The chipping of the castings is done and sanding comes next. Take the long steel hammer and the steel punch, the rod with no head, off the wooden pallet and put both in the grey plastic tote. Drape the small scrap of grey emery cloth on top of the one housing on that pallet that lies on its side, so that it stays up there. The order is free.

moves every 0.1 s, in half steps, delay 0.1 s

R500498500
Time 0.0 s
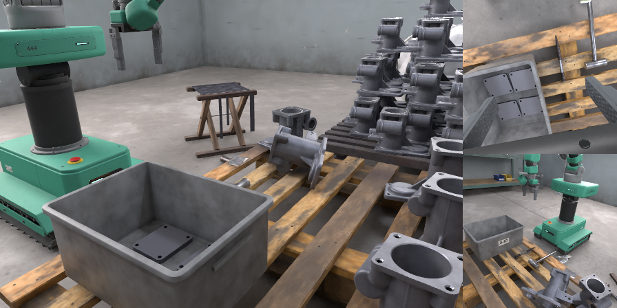C522 R441531481501600500559500581110e417412497

R500502500
R498514501e500518500
R498526501e498530501
R498528501e496532501
R500516500e498520501
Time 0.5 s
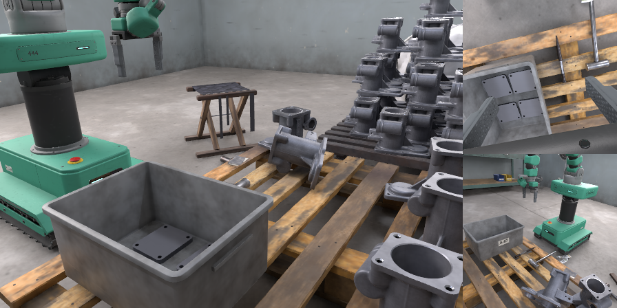C522 R441536481500600500559500581110e417417497

hold
hold
hold
hold
hold
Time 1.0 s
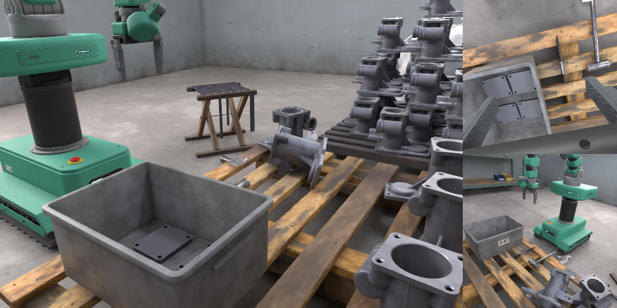C522 R441537481501600500559500581110e417418497

R510510520499500498496
R522526541497498497490
R532544561496496495500
R539552569495496493494
R543556573497496493500
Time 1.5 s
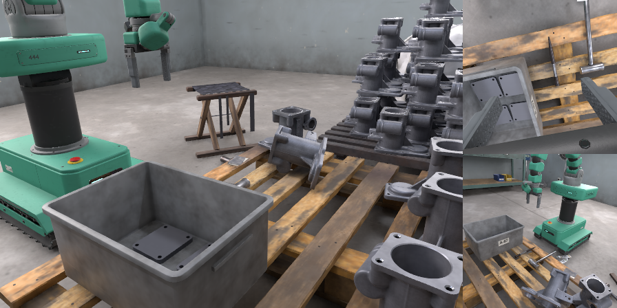C522 R449547494504600497557501582094e426425506

R544556577497496493494
R543558578495496493500
R544556575495496491494
R541558579496496491500
R543556578496496491494
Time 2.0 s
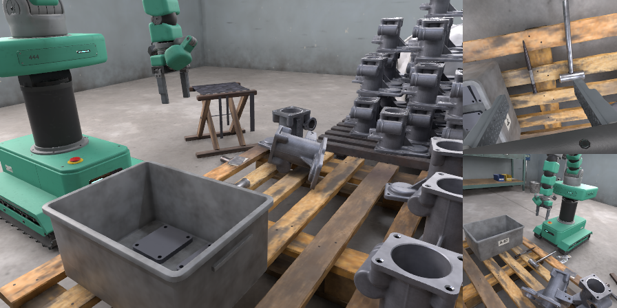C522 R461564515510599493554501584076e440439524

R543556578496496491500
R544556577496496491494
R541558579497496493500
R544556577496496491494
R544556577496496491500
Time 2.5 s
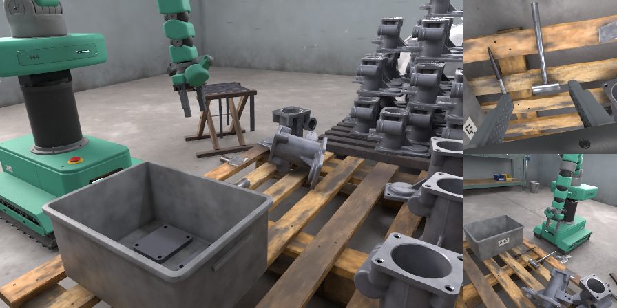C522 R472580535517598489551501586064e451455547

R546556576496494491494
R546556575496494491500
R540554570496496491494
R534538555
R522524535500498496500
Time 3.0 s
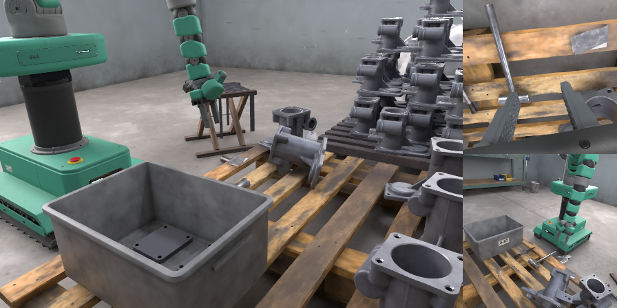C522 R482593552522597487548501588052e454471569

R519514521500498496500
R517512523500498496500
R516514524
R514516527501498497500
R514520527501498497494
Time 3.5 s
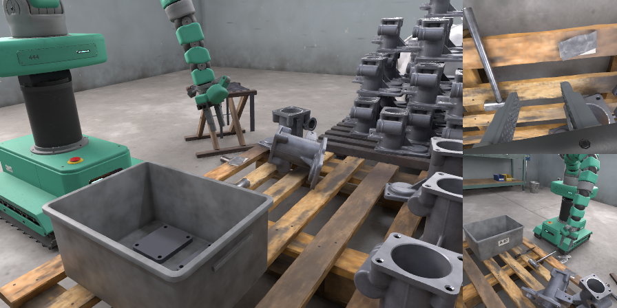C522 R485598558524596486547501588052e448478573

R519526533500498496500
R524530540500498496500
R527530543500498496500
R528536545498498494494e512548498
R535544557499496492500e523560509
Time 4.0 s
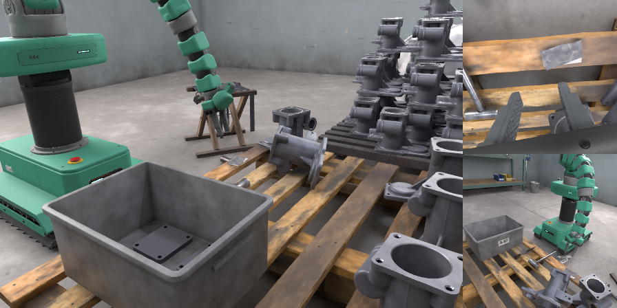C522 R492606569528595485545501589040e449489570

R531552554500496494500e522564513
R527546532e521554509
R514532510499500496500e514538503
R504514500
hold
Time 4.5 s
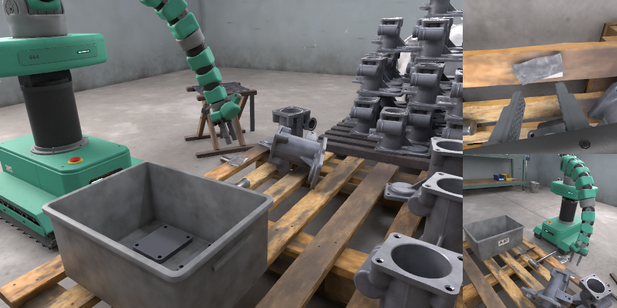C522 R497617576531594485544500590040e453501572

hold
hold
hold
R498496501
hold
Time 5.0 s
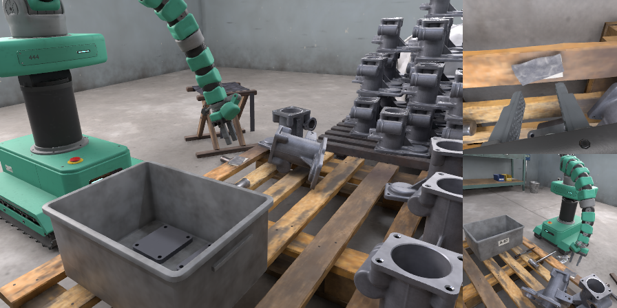C522 R497617576531594485544500590040e453501572

hold
R509522496
R519548493e518552485
R524560491e522560491
R524558491502498499500e523556500
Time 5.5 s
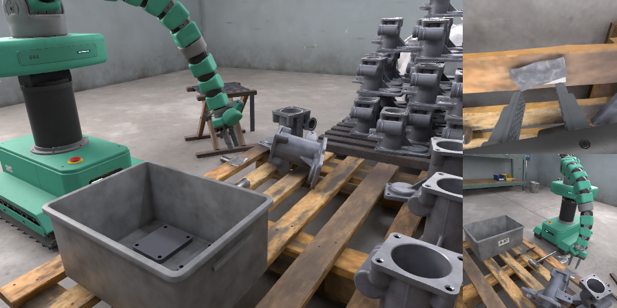C522 R500626575531594485544500590040e456510570

R520546490e517546500
R512528491e506530500
R509522495e505526502
R509518495e503522501
R506512498
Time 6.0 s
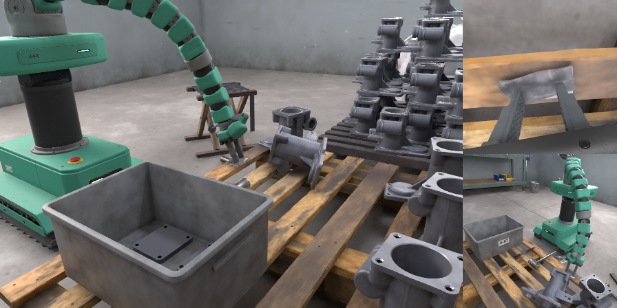C522 R503634573531594486543500590040e459518571

R504502499500500500500
R500500500
hold
hold
hold
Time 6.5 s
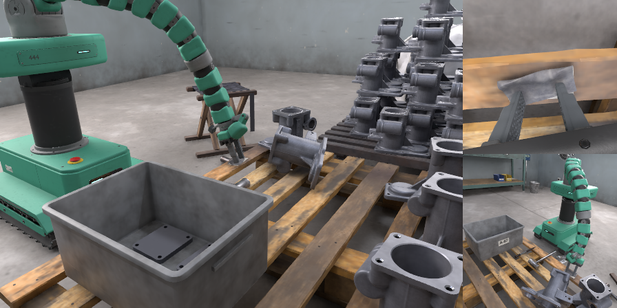C522 R503635573531594486543500590040e459519571

R500504500
R500508500e503508507
hold
hold
hold
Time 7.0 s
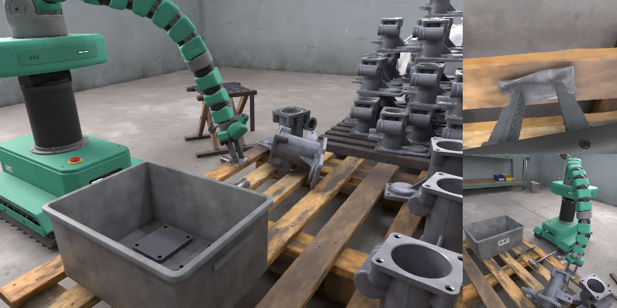C522 R503635573531594486543500590040e460518572

R500508500500500500490
R500508500500500500490
R500508500500500500490
R498508501500500500490
R498508501500500500490
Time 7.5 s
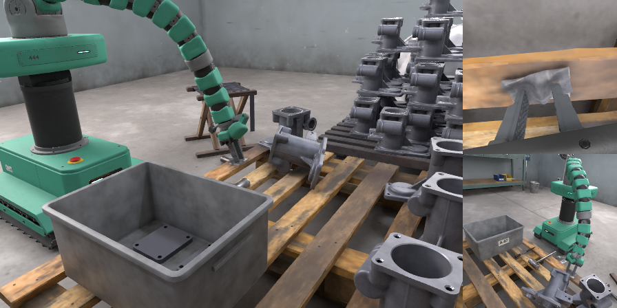C522 R503635573531594485543500590029e460518572

R500506500500500500490
R498506501500500500490
R498504501500500500490
R496504501500500500494
R496504501501500502494
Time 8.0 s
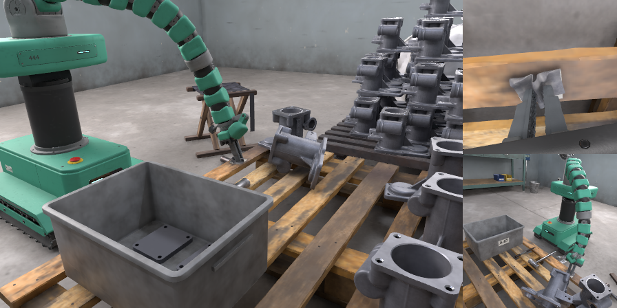C522 R504634573531594485543500590005e460518572

hold
hold
R496480501500500500500
R498452501500500500490
R499422498
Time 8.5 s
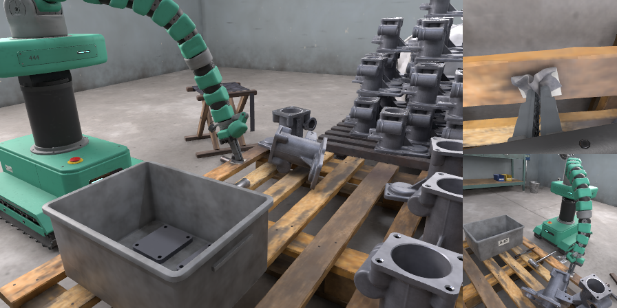C522 R503630573531594486543500590004e460514572

R501402497
R499394496
R501388497
R503390497
R509390495
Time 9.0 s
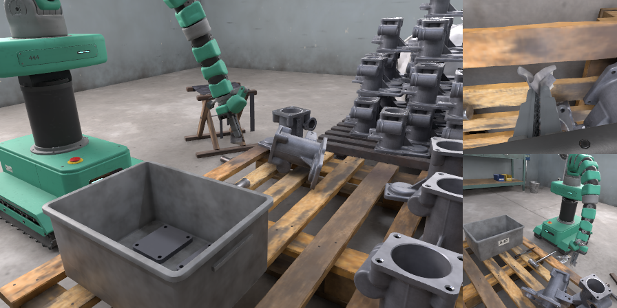C522 R504604573532594486543499590004e460487578

R521396488
R540406482499498503500
R558428472499494503500
R576446463499490503500
R587468454498488501500
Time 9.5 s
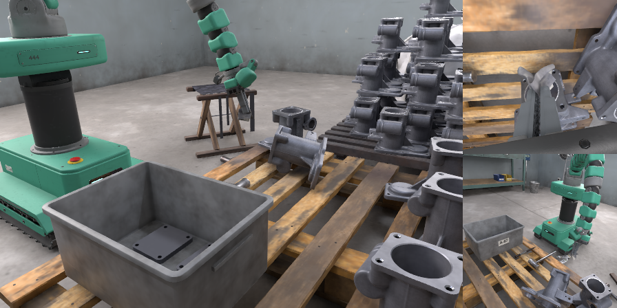C522 R517583565529595489538500593004e465470572

R592482450499488498500
R591490448499488498500
R585492453500490500500
R568492465499492498500
R543498479501494497500
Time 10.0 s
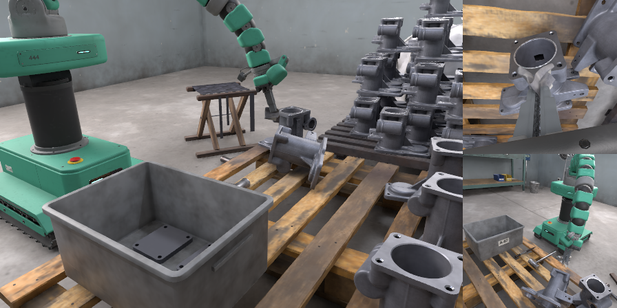C522 R537582554528595491530501595004e472480562

R524494489
R507496497499498498500
hold
R501496502
hold
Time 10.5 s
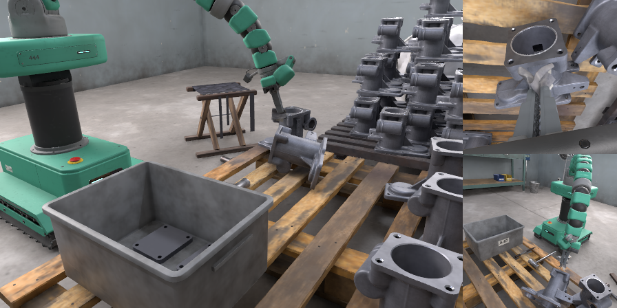C522 R540582553530595491528500596004e473482561

hold
R502494499
R501494497
hold
R500496500
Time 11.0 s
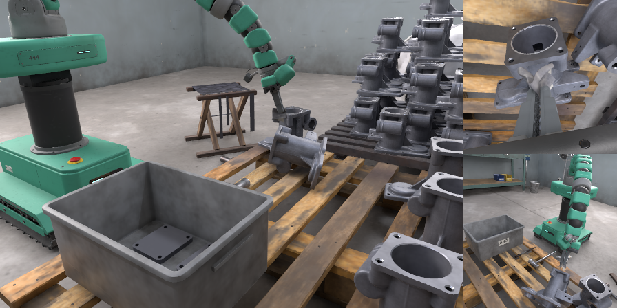C522 R540582552530595491528500596004e473482560

hold
hold
R508518499499500498500
R516538496499500496500
R519552493498500494500
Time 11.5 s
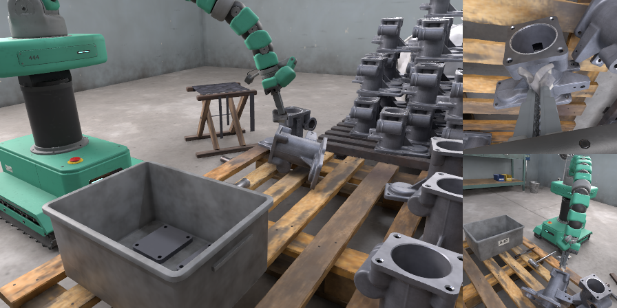C522 R542586552530595491528500596004e474487560

R517548494500500494500
R511542496
R507528497499500496500
R505522496
R503520497
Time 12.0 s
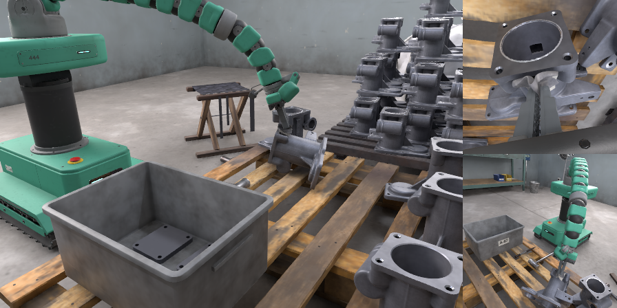C522 R545597551533594490529500596004e473501560

R500510500
hold
hold
hold
R500496500500500500514
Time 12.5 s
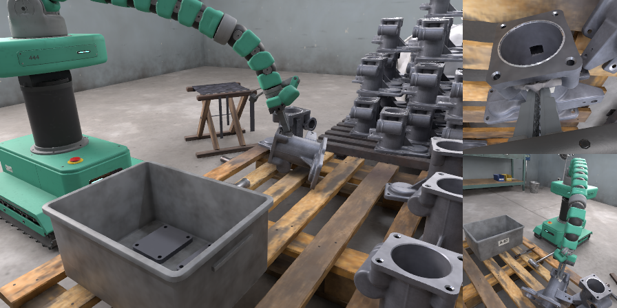C522 R545598551533594490529500596004e473503560

R501496497500500500516
R499494498
R500494500500500500508
R500492500
hold
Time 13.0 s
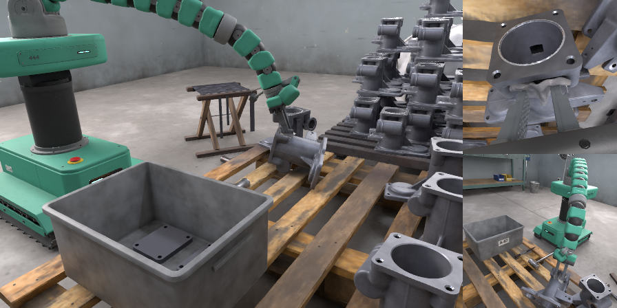C522 R545598551533594490529500596028e473503560

R502492499
R502490499
R502484499
R504476499
R506470498
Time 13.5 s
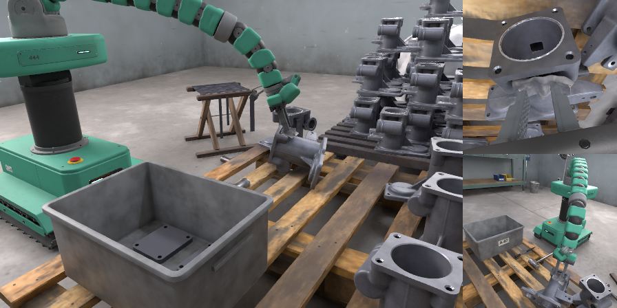C522 R546595551533594490529500596028e474500560

R507466497
R507468497
R505472496
R501484497
hold
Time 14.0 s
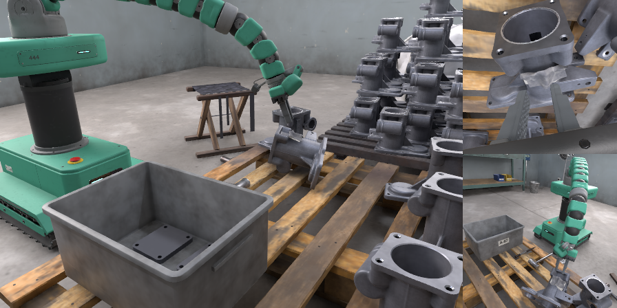C522 R547589550533594490529500596028e474495559

hold
hold
R485496495501502497505
R468496489503502492500
R456494485505504490500
R444496483504504488500
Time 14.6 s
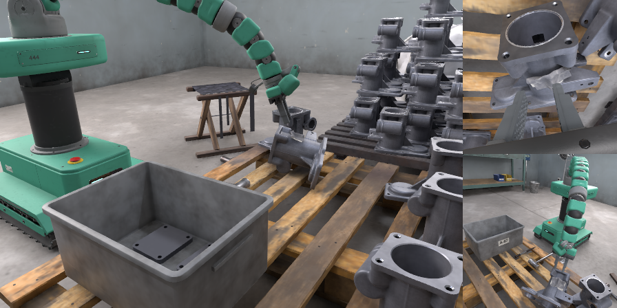C522 R543589548537593491530498595033e472488557

R436494479503506486500
R427496477505506485500
R418496476507508485500
R406500474508508482505e428488452
R392500469508510482500e423488429
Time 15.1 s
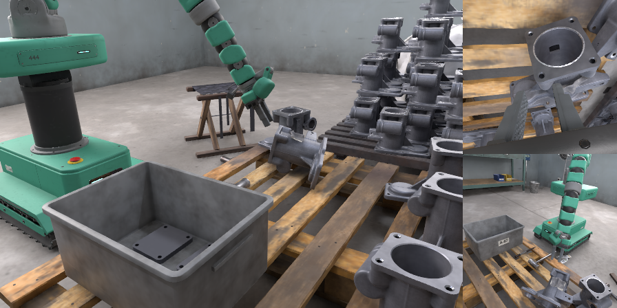C522 R523589542551586494534487593033e461480550

R382500461504512483508
R394502463503512492500
R400506463502512499504
R401520459503512501500
R411534457500514500500
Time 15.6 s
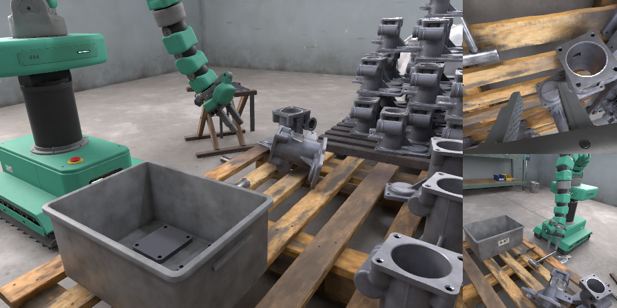C522 R494591532557582490543481588045e443480528

R429556454493516503500
R448576454486518508500
R469590458481518512500
R488584464478516510504
R499566475480512510500
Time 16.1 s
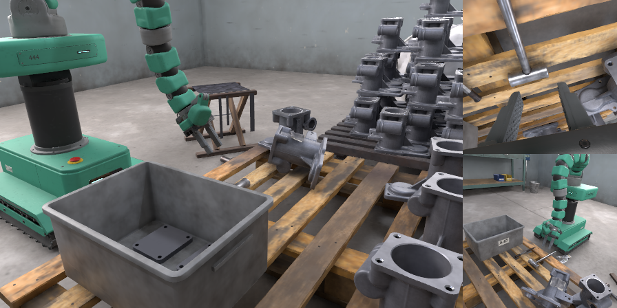C522 R483609523550582475555492583045e445497536

R506542483485510506500
R506518493493506503497
hold
hold
hold
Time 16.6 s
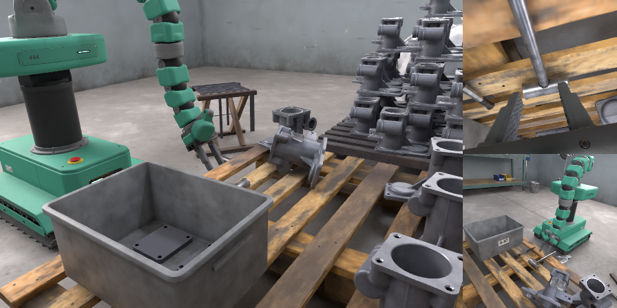C522 R483618520546582466560500580046e448504546

hold
hold
R509514495500498500503
R519534488500498500497
R524548484500496500500
R528550483
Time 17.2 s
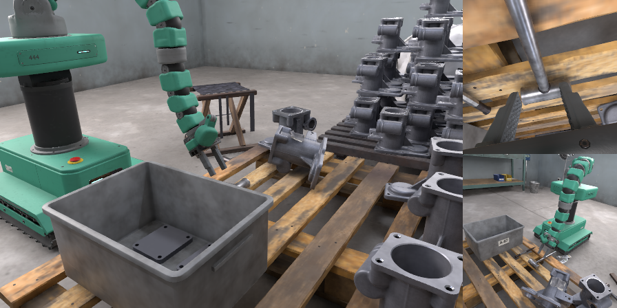C522 R487624518546582466559500581043e450511548

R524544484499498498500
R518532491
R514522491
R512518493
R507508495
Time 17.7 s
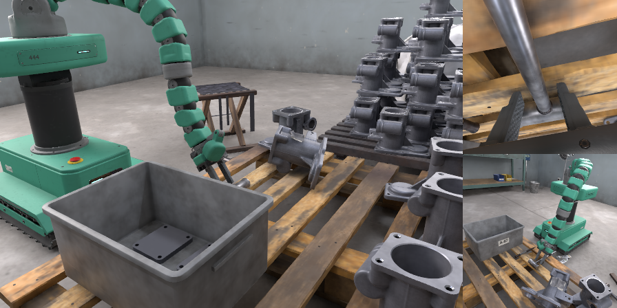C522 R492634514547582467558500581043e452522549

hold
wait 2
R500498500500500500460
R500498500500500500460
R500498500500500500460
R499498498500500500472
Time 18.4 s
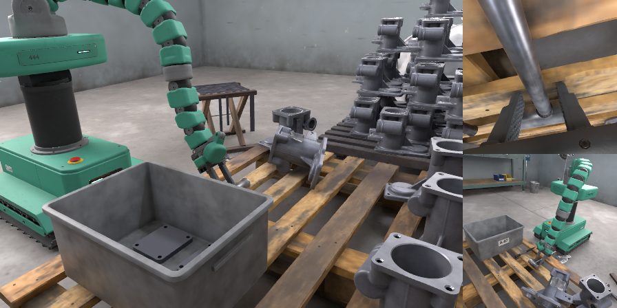C522 R492634514547582467558500581018e452522549

hold
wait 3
R502476499
R502454499
R504428500
R501416504
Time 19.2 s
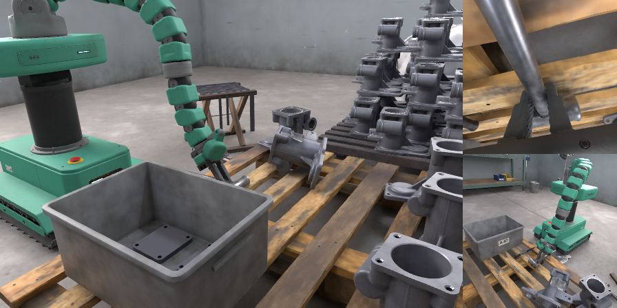C522 R492629514547582467558500581018e452514547

R501428502e485436495
R505452502e489464500
R500474500
hold
R501490502
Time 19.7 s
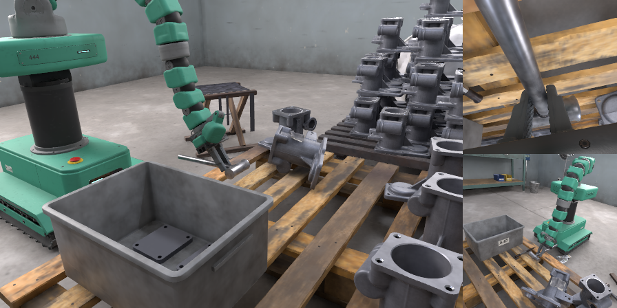C522 R492617514547582467558500581018e450505545

hold
hold
hold
R501464497
R500436494e486444469
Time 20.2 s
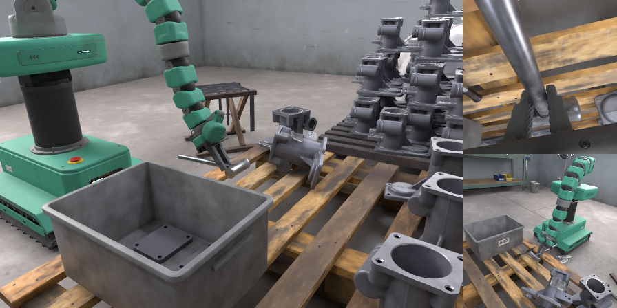C522 R492615514547582467558500582018e449503544

R496414484e480424441
R492408473e471420423
R491406450e462424405
R485418433500504500500e459436404
R483434417500506500500
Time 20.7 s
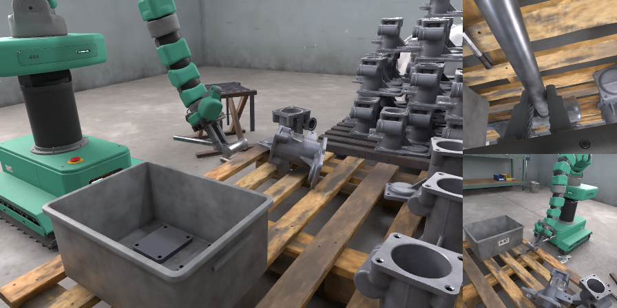C522 R490594504546582466559500581018e441482524

R481452411500506500500e469466413
R479462405499506498500e480472414
R476468402499506498500e481476417
R473470395502506499500
R474470392500506500500
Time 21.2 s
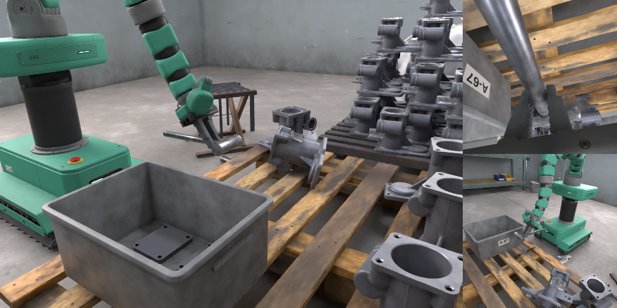C522 R484585478545582464563500578018e433475502

R473470395500506500500
R473470397497508499500
R473470395497508497500
R475468394497508497500
R473470397499506498500
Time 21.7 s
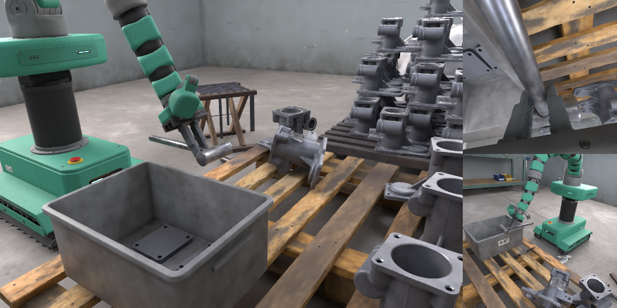C522 R477580450543582462567500574018e425472486

R475470394497506499500
R477478406497506499500e492500456
R483490427497508499500
R485500439
R486504446499504498500
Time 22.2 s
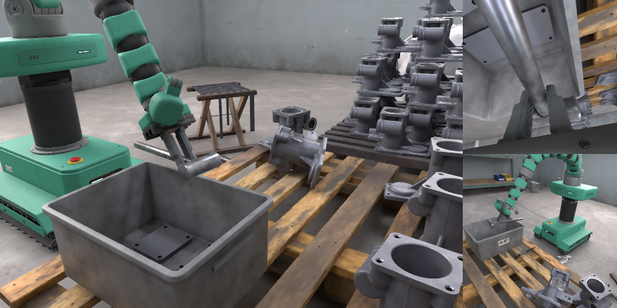C522 R473577427540582459571501570018e423472475

R481518450499504498500
R484530459
R488538464
R490552469502502499500
R491576478
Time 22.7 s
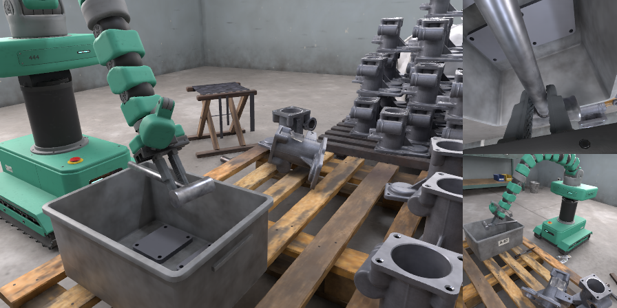C522 R469589415539582458573501569018e424483465

R495590487
R493600498
R497596503
R498596505
R496586506
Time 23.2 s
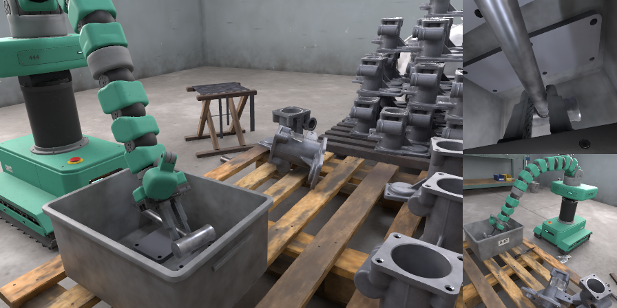C522 R469620413539582458573500569018e423511464

R496564506
R501540502
R500528504
R503510501
R497502503
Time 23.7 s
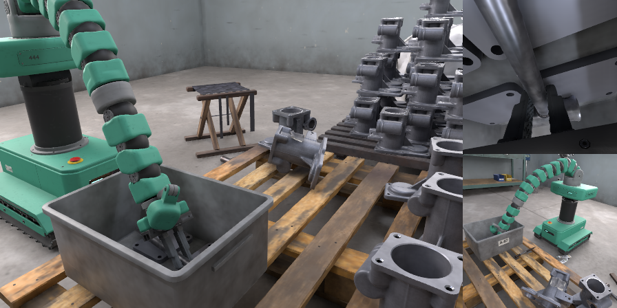C522 R469630413539582458573500569018e421526465

hold
hold
R497504503500498500520
hold
hold
R500502504
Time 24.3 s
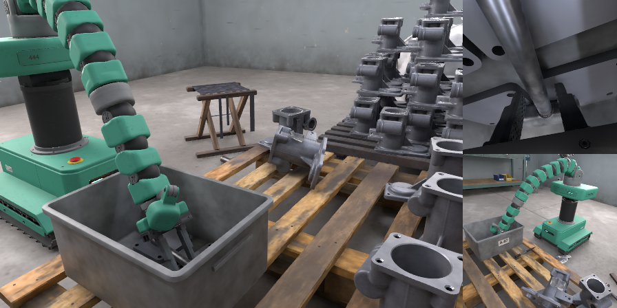C522 R469630412540581458572500569038e420526465

hold
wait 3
R500474504
R500444504
R503412501
R501396504
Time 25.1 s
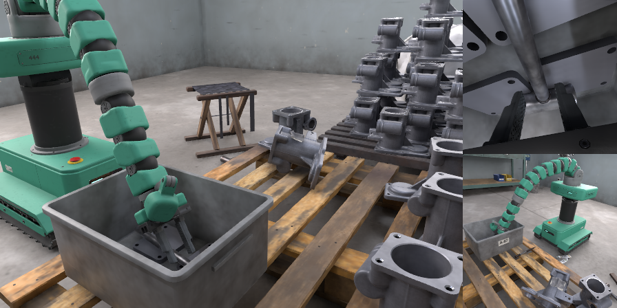C522 R468618413540581458572500569038e423515464

R499386509
R500388522
R499394537
R498404550503500503505
R496418572507498506500
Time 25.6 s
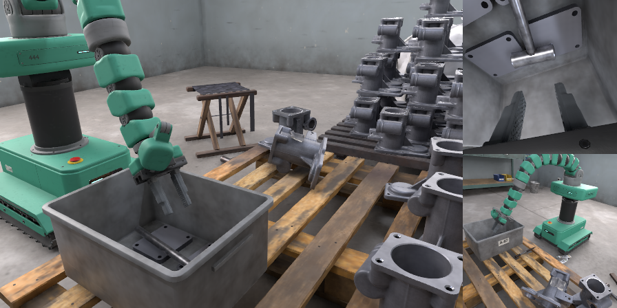C522 R468592420540581458572500569038e424485468

R493438593510492509503e494420534
R496456607511490511500
R492470614513490512500
R489486616513490512500
R490494613510492509503
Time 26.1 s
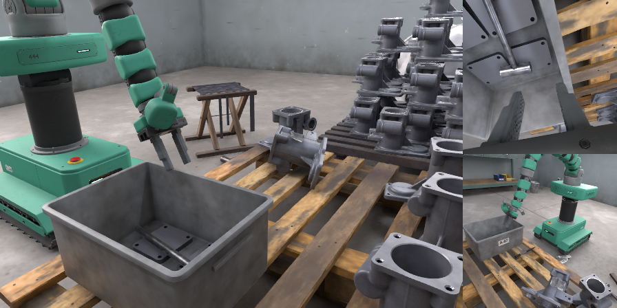C522 R466582447536588468567500574041e425467478

R489506616512492508500
R490514615512490508505
R490528613514488510500
R495544605514488510500
R499566588510492509500
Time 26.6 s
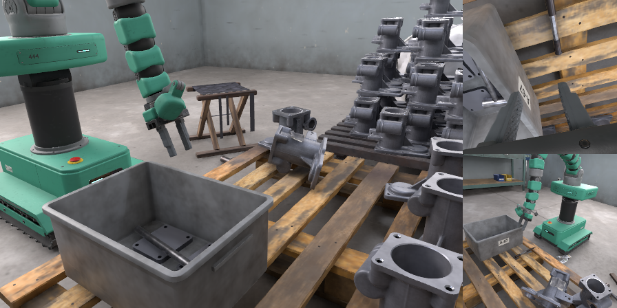C522 R463589477531593479560497580046e432468490

R502582568
R506592543500500504500
R509594522497502503500
R507578508
R504552500496500500500
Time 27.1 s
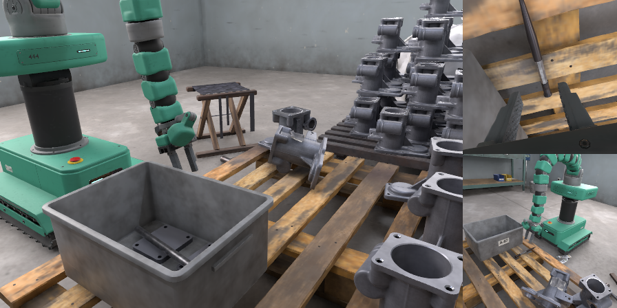C522 R465613487527594481560499580046e441491500

R504524499
hold
hold
hold
R505516496500500500503
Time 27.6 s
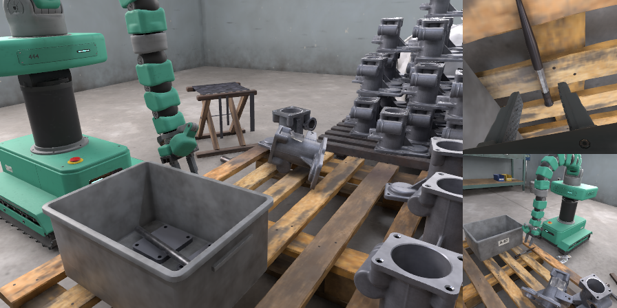C522 R466617487528594479560500580046e442495502

R512538491500500500496
R517554487
R520558486
R515552490
R515534490499498498500
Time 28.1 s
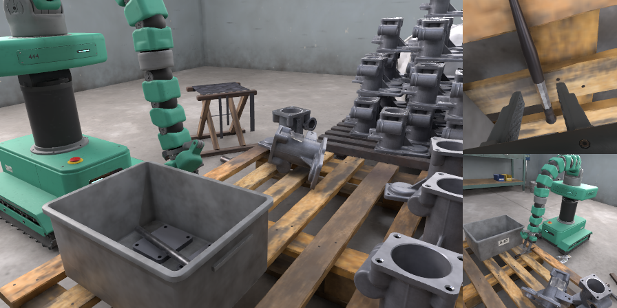C522 R470631484527594480560500580042e445509504

R506526493
R509520495
R507508495
hold
R500500500
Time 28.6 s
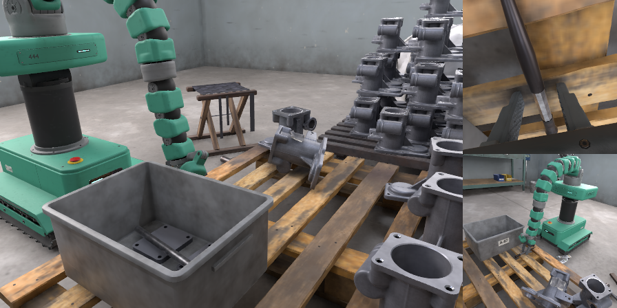C522 R471635483528594480559500581042e446514503

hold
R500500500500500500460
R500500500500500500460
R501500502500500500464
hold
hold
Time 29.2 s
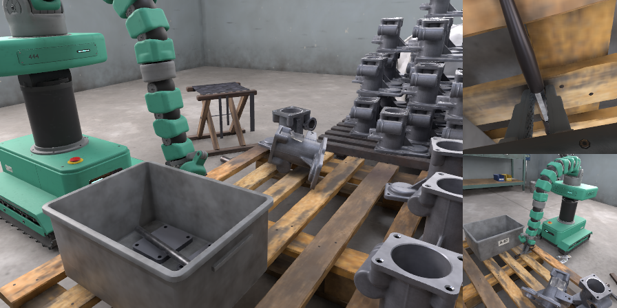C522 R471635482528594480559500580016e446514503

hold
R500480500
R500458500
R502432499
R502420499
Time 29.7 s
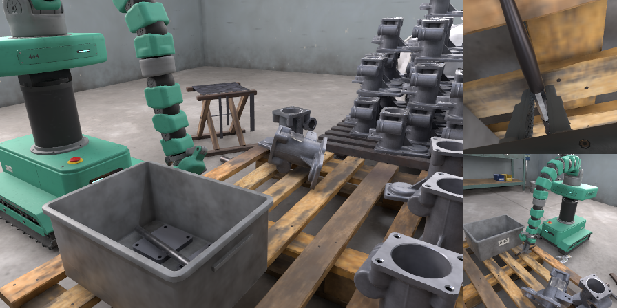C522 R471628482528594480559500581017e445506502

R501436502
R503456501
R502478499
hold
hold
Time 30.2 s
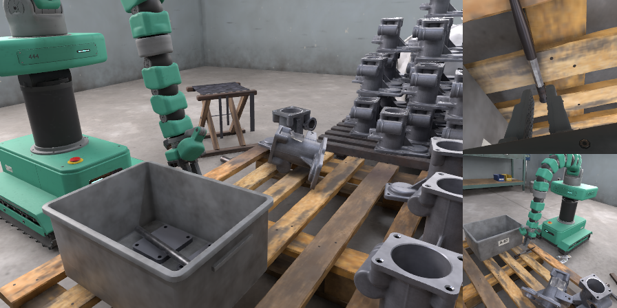C522 R471618483527594480559500581017e444497502

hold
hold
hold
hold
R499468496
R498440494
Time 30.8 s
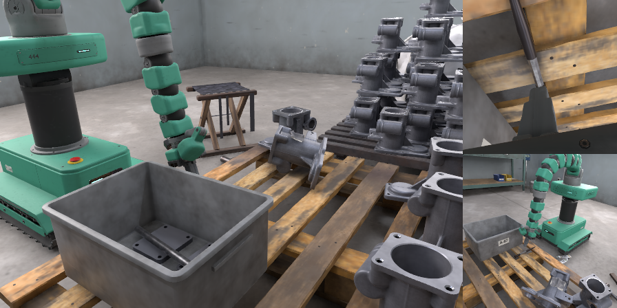C522 R471618483527594480559500581000e443495501

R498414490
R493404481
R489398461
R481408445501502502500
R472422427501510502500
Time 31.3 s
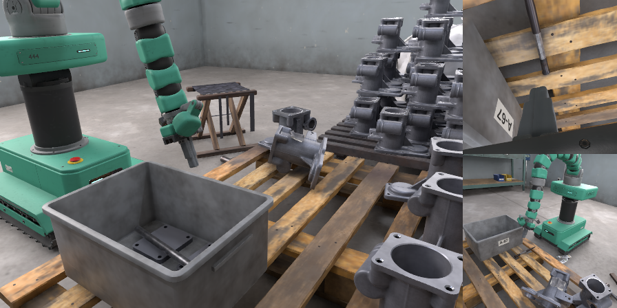C522 R469592475528594479560500580000e437472493

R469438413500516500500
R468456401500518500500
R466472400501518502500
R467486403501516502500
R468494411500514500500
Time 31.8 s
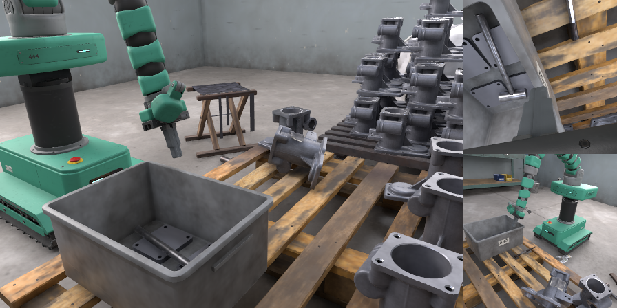C522 R462582452524594476570500571000e431464481

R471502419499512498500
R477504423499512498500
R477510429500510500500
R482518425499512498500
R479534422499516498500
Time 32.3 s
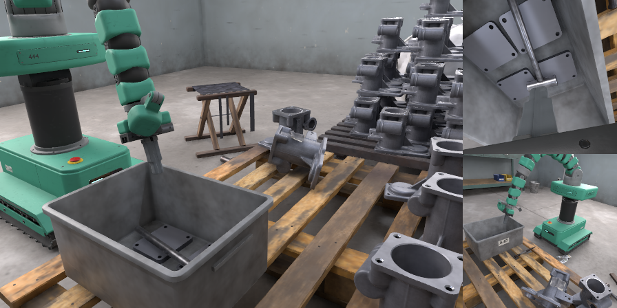C522 R454585431521594473578501563000e422471470

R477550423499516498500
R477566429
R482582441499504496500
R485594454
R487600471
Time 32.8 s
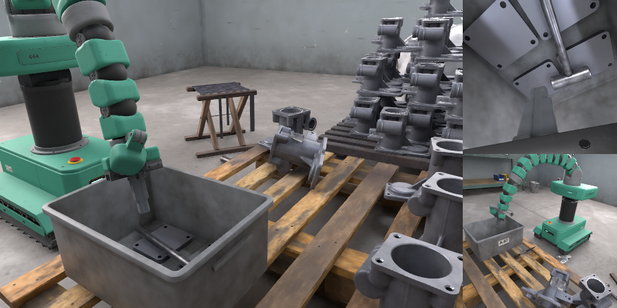C522 R449603414519594473583499555000e413494455

R489604483
R493596492
R496572495496500500500
R499550496
R494538500
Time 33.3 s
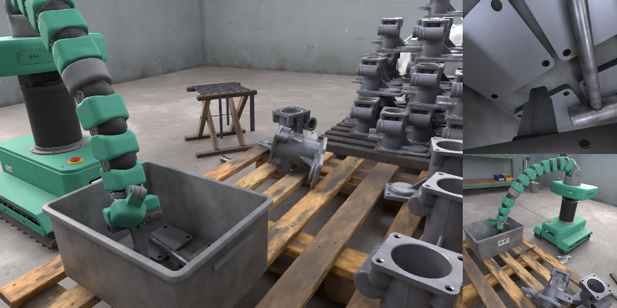C522 R448628410519594473583499555000e411518455

R496522500
R499508498
hold
hold
R500478500
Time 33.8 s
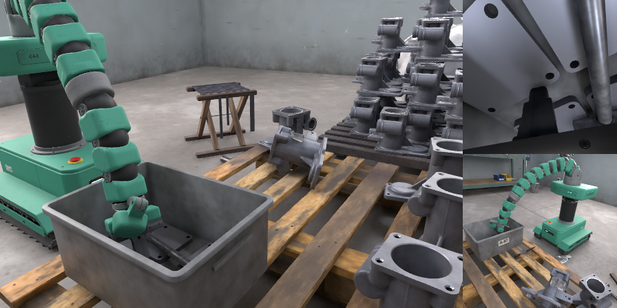C522 R447631410519594471583500555000e411521456

R500450500
R501416497
R499402503
R501390508
R502392521
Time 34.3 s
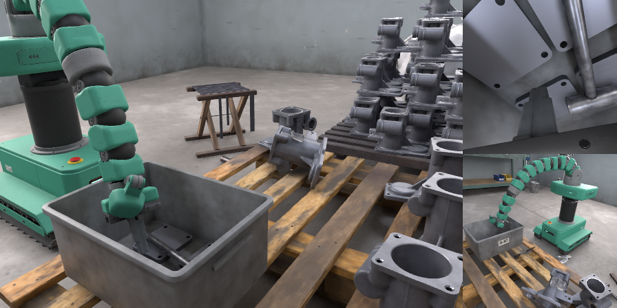C522 R448611411520593470583500555000e414498455

R505398536
R509406546503498501514
R510426554503494501509
R504442561503492503500
R509454557503490501500
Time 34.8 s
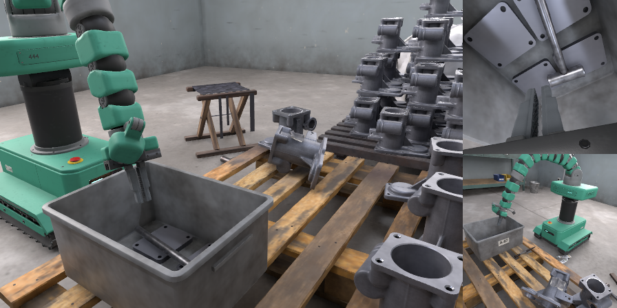C522 R450590423521593471582500558009e419474465

R508468555503490501508e527458530
R510476548502490499500
R506482555503492501500
R508480559501492502507
R508482572501490502500
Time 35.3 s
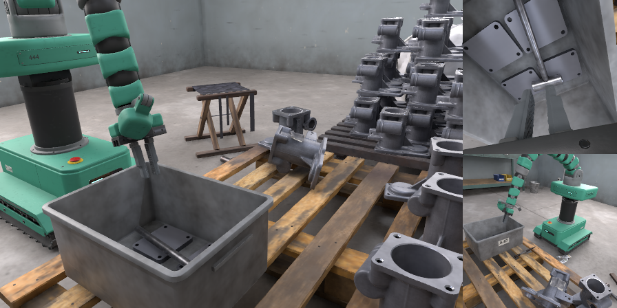C522 R452583438523594474576499565023e423465471

R513488589500486500507
R516494603500486500500
R517500607501486502508
R518508604501486502500
R520520602501484502508e525516548
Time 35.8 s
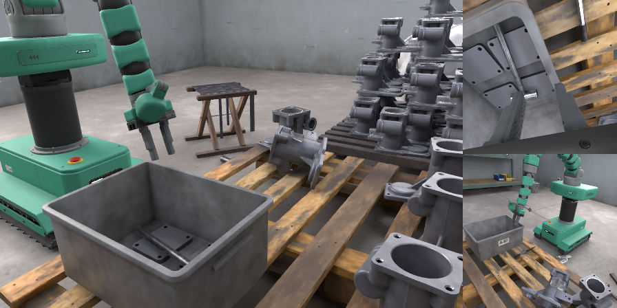C522 R456583464526594477568499574038e427463484

R522536597501484502500e526536546
R523552588500486500500
R523570571500490500500
R519584555
R517592532
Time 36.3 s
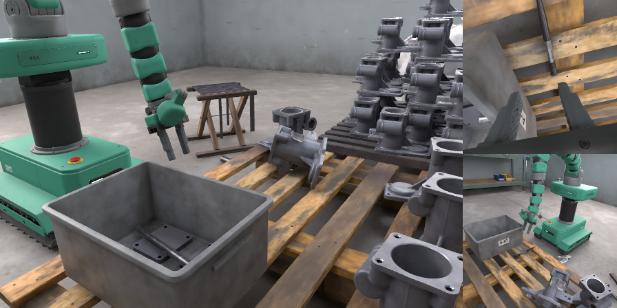C522 R462600485527594480560500580046e435478495

R518588513
R510574503
R504548499
R501522497
hold
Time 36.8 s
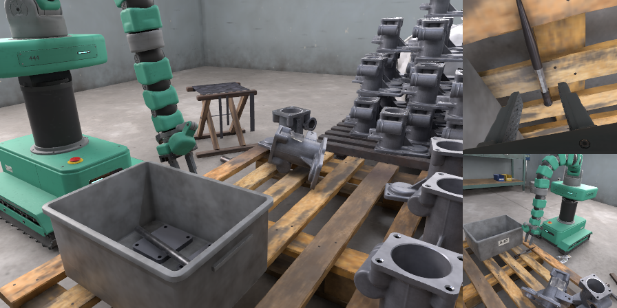C522 R465617486527594480560500580046e439495502

hold
hold
R506516493498500501503
R511536489500500500496
R515552488
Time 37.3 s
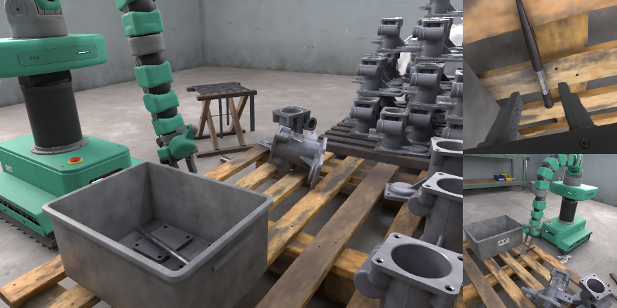C522 R466621485527594480560500580049e441500503

R515558488
R514552491
R512536493
R507526495
R504520494
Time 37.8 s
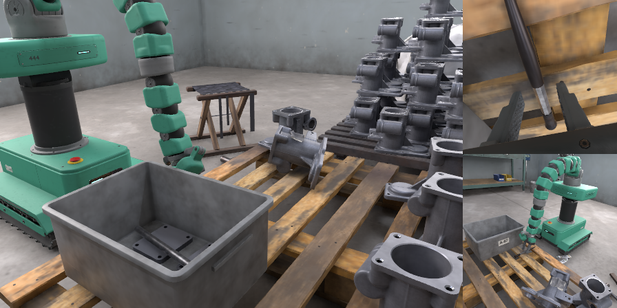C522 R470634482527594480560500580042e445513503

R505508496
hold
hold
R500504500
R500504500500500500460
R500504500500500500460
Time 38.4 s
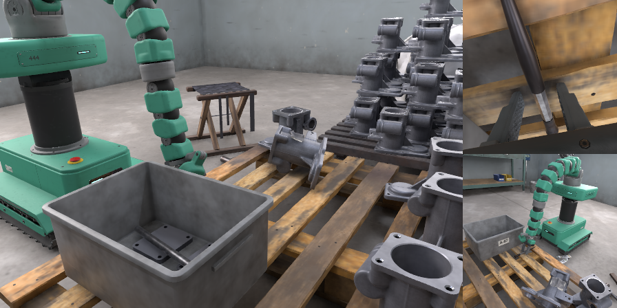C522 R470635482527594480560500580042e445514503

R500504500500500500460
R500504500500500500460
hold
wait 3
R500484500
R499460498
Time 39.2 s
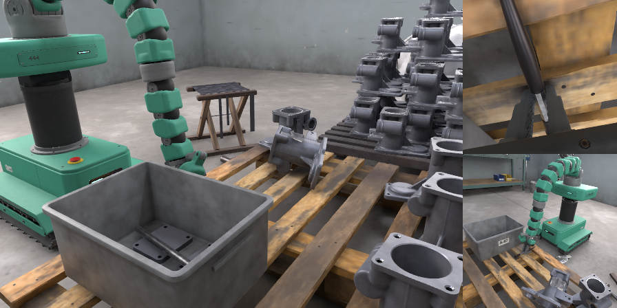C522 R470635482527594480560500580016e445513503

R501434497
R502420499
R501434502
R501454504
R499478503
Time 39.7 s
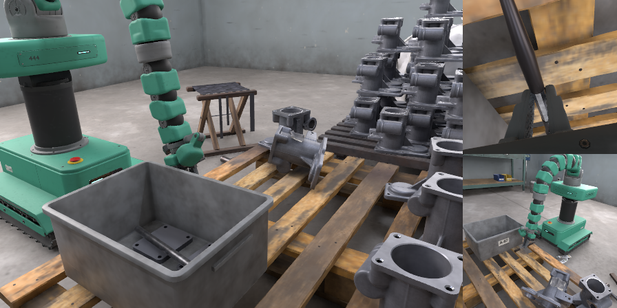C522 R470619482527594480560500580016e443498502

hold
hold
R502494499
R502488499
R501466497497500499500
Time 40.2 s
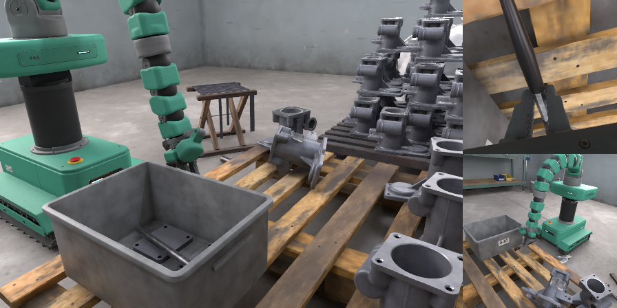C522 R470617482527594480560500580016e442497503

R500444496e476456505
R500440494e472452500
R498448494e479454484
R497450493502500499500
R496448489
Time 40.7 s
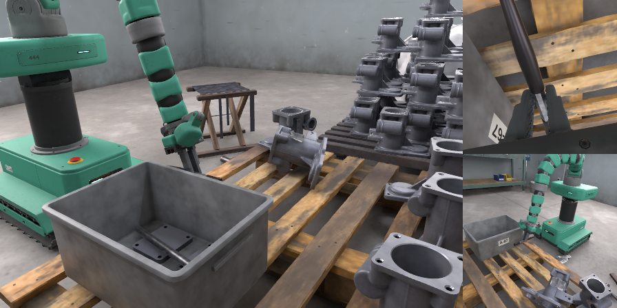C522 R470605480528594479560500580016e436485500

R491440478
R485426461
R479420440501504502500
R471432425501512502500
R471446413500518500500
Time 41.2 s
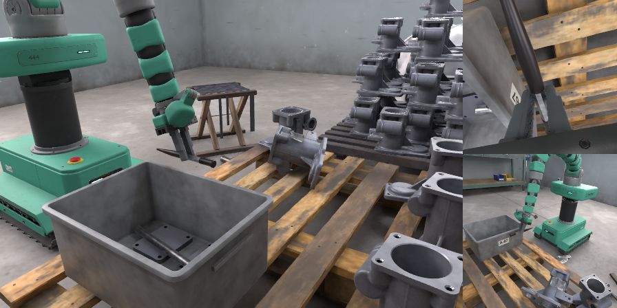C522 R466587468527594478563500578016e433468488

R471464413500516500500
R472474416500514500500
R477484434500512500500
R480490448500508500500
R484494459499506498500
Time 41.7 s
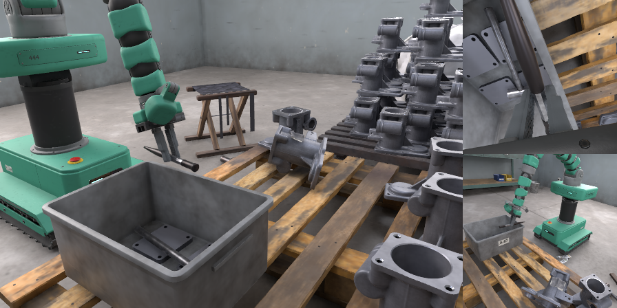C522 R459582448524594476572500570016e430464480

R486494458499506498500
R488494457500506500500
R487498449500508500500
R483506440499510498500
R482510432499510498500
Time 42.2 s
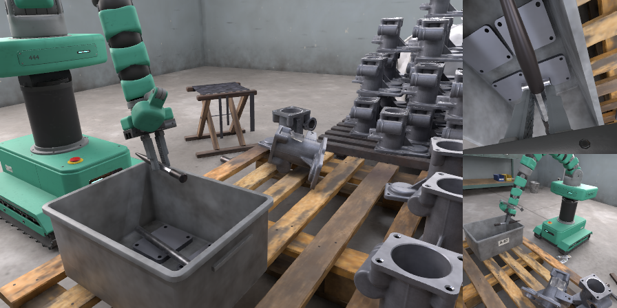C522 R455584437522594474576500565016e425468475

R484518425499514498500
R478532421499516498500
R479550422497514499500
R478564431497508499500
R481580445497504499500
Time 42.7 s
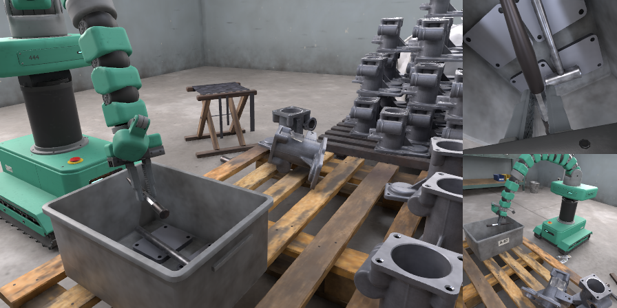C522 R450596417519594473583500556016e416483459

R484590459
R488596475
R494598485
R495590493
R499566498
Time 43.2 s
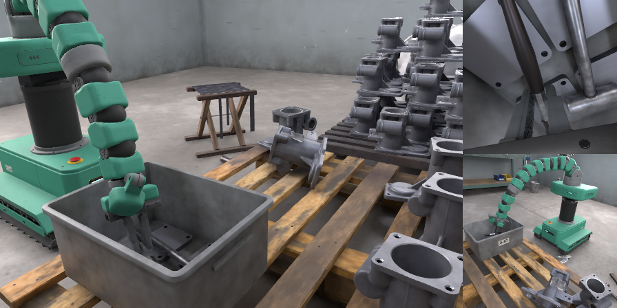C522 R448623410518594473583500555016e412512454

R497544499
R498530501
R499520503
hold
hold
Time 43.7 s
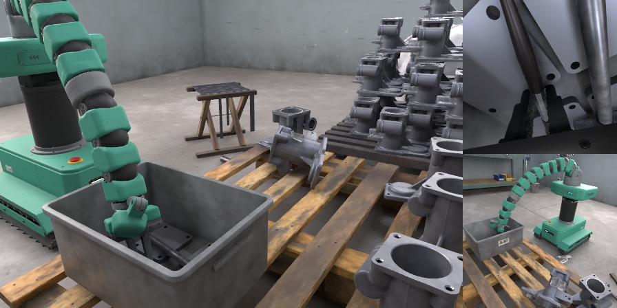C522 R447631410519594472583500555016e411520456

R501500497499500498522
hold
hold
hold
hold
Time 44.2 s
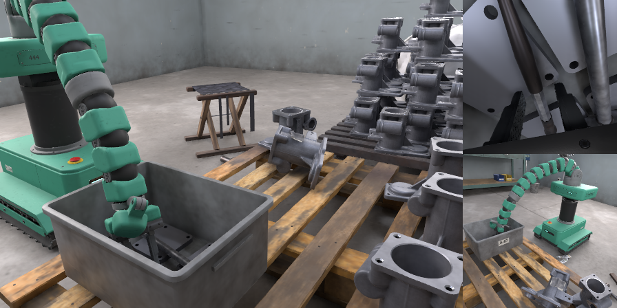C522 R447631410519594472583500555038e411520456

hold
R500476500
R498450501500500500507
R499420503503500503500
R495406508508500505514
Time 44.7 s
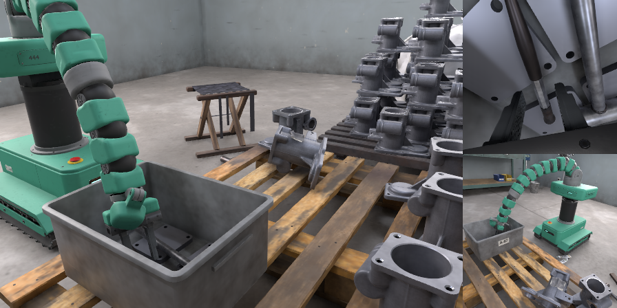C522 R447622411519594472583500555045e412510455

R495394508509500507500
R491398510511500506508
R494396511511500506500
R490396512512500508507
R492400512512500508500
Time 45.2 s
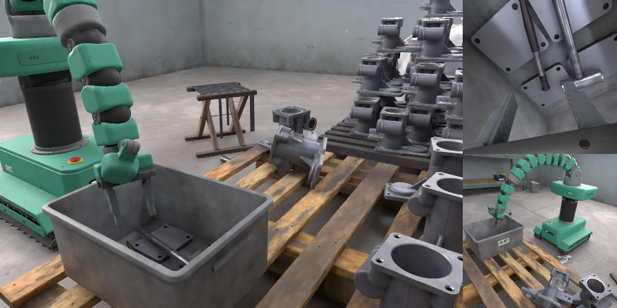C522 R445592414513597480583500555067e412483455

R493402509511500506503e489424504
R497424508510498505500e491444504
R498448505508498503500e496464500
R499474503505500502500
hold
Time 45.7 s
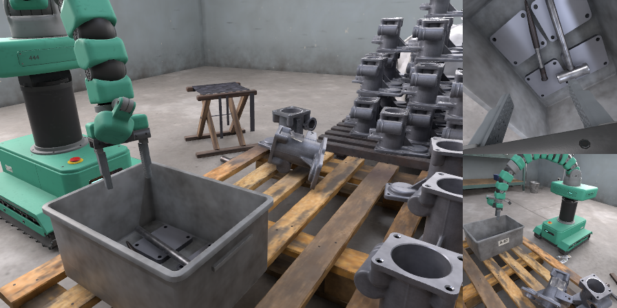C522 R444578415510598485583500556070e411469456

R499496503
hold
hold
hold
hold
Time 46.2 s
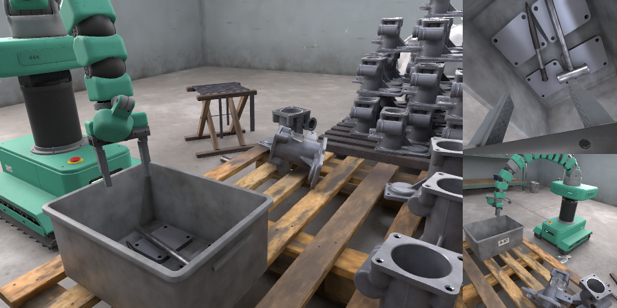C522 R444578415510598486583500555070e411469456

hold
hold
hold
hold
hold
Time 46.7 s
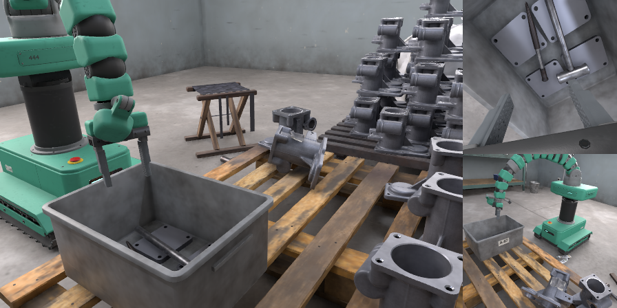C522 R444578415510598486583500555070e411469456

done
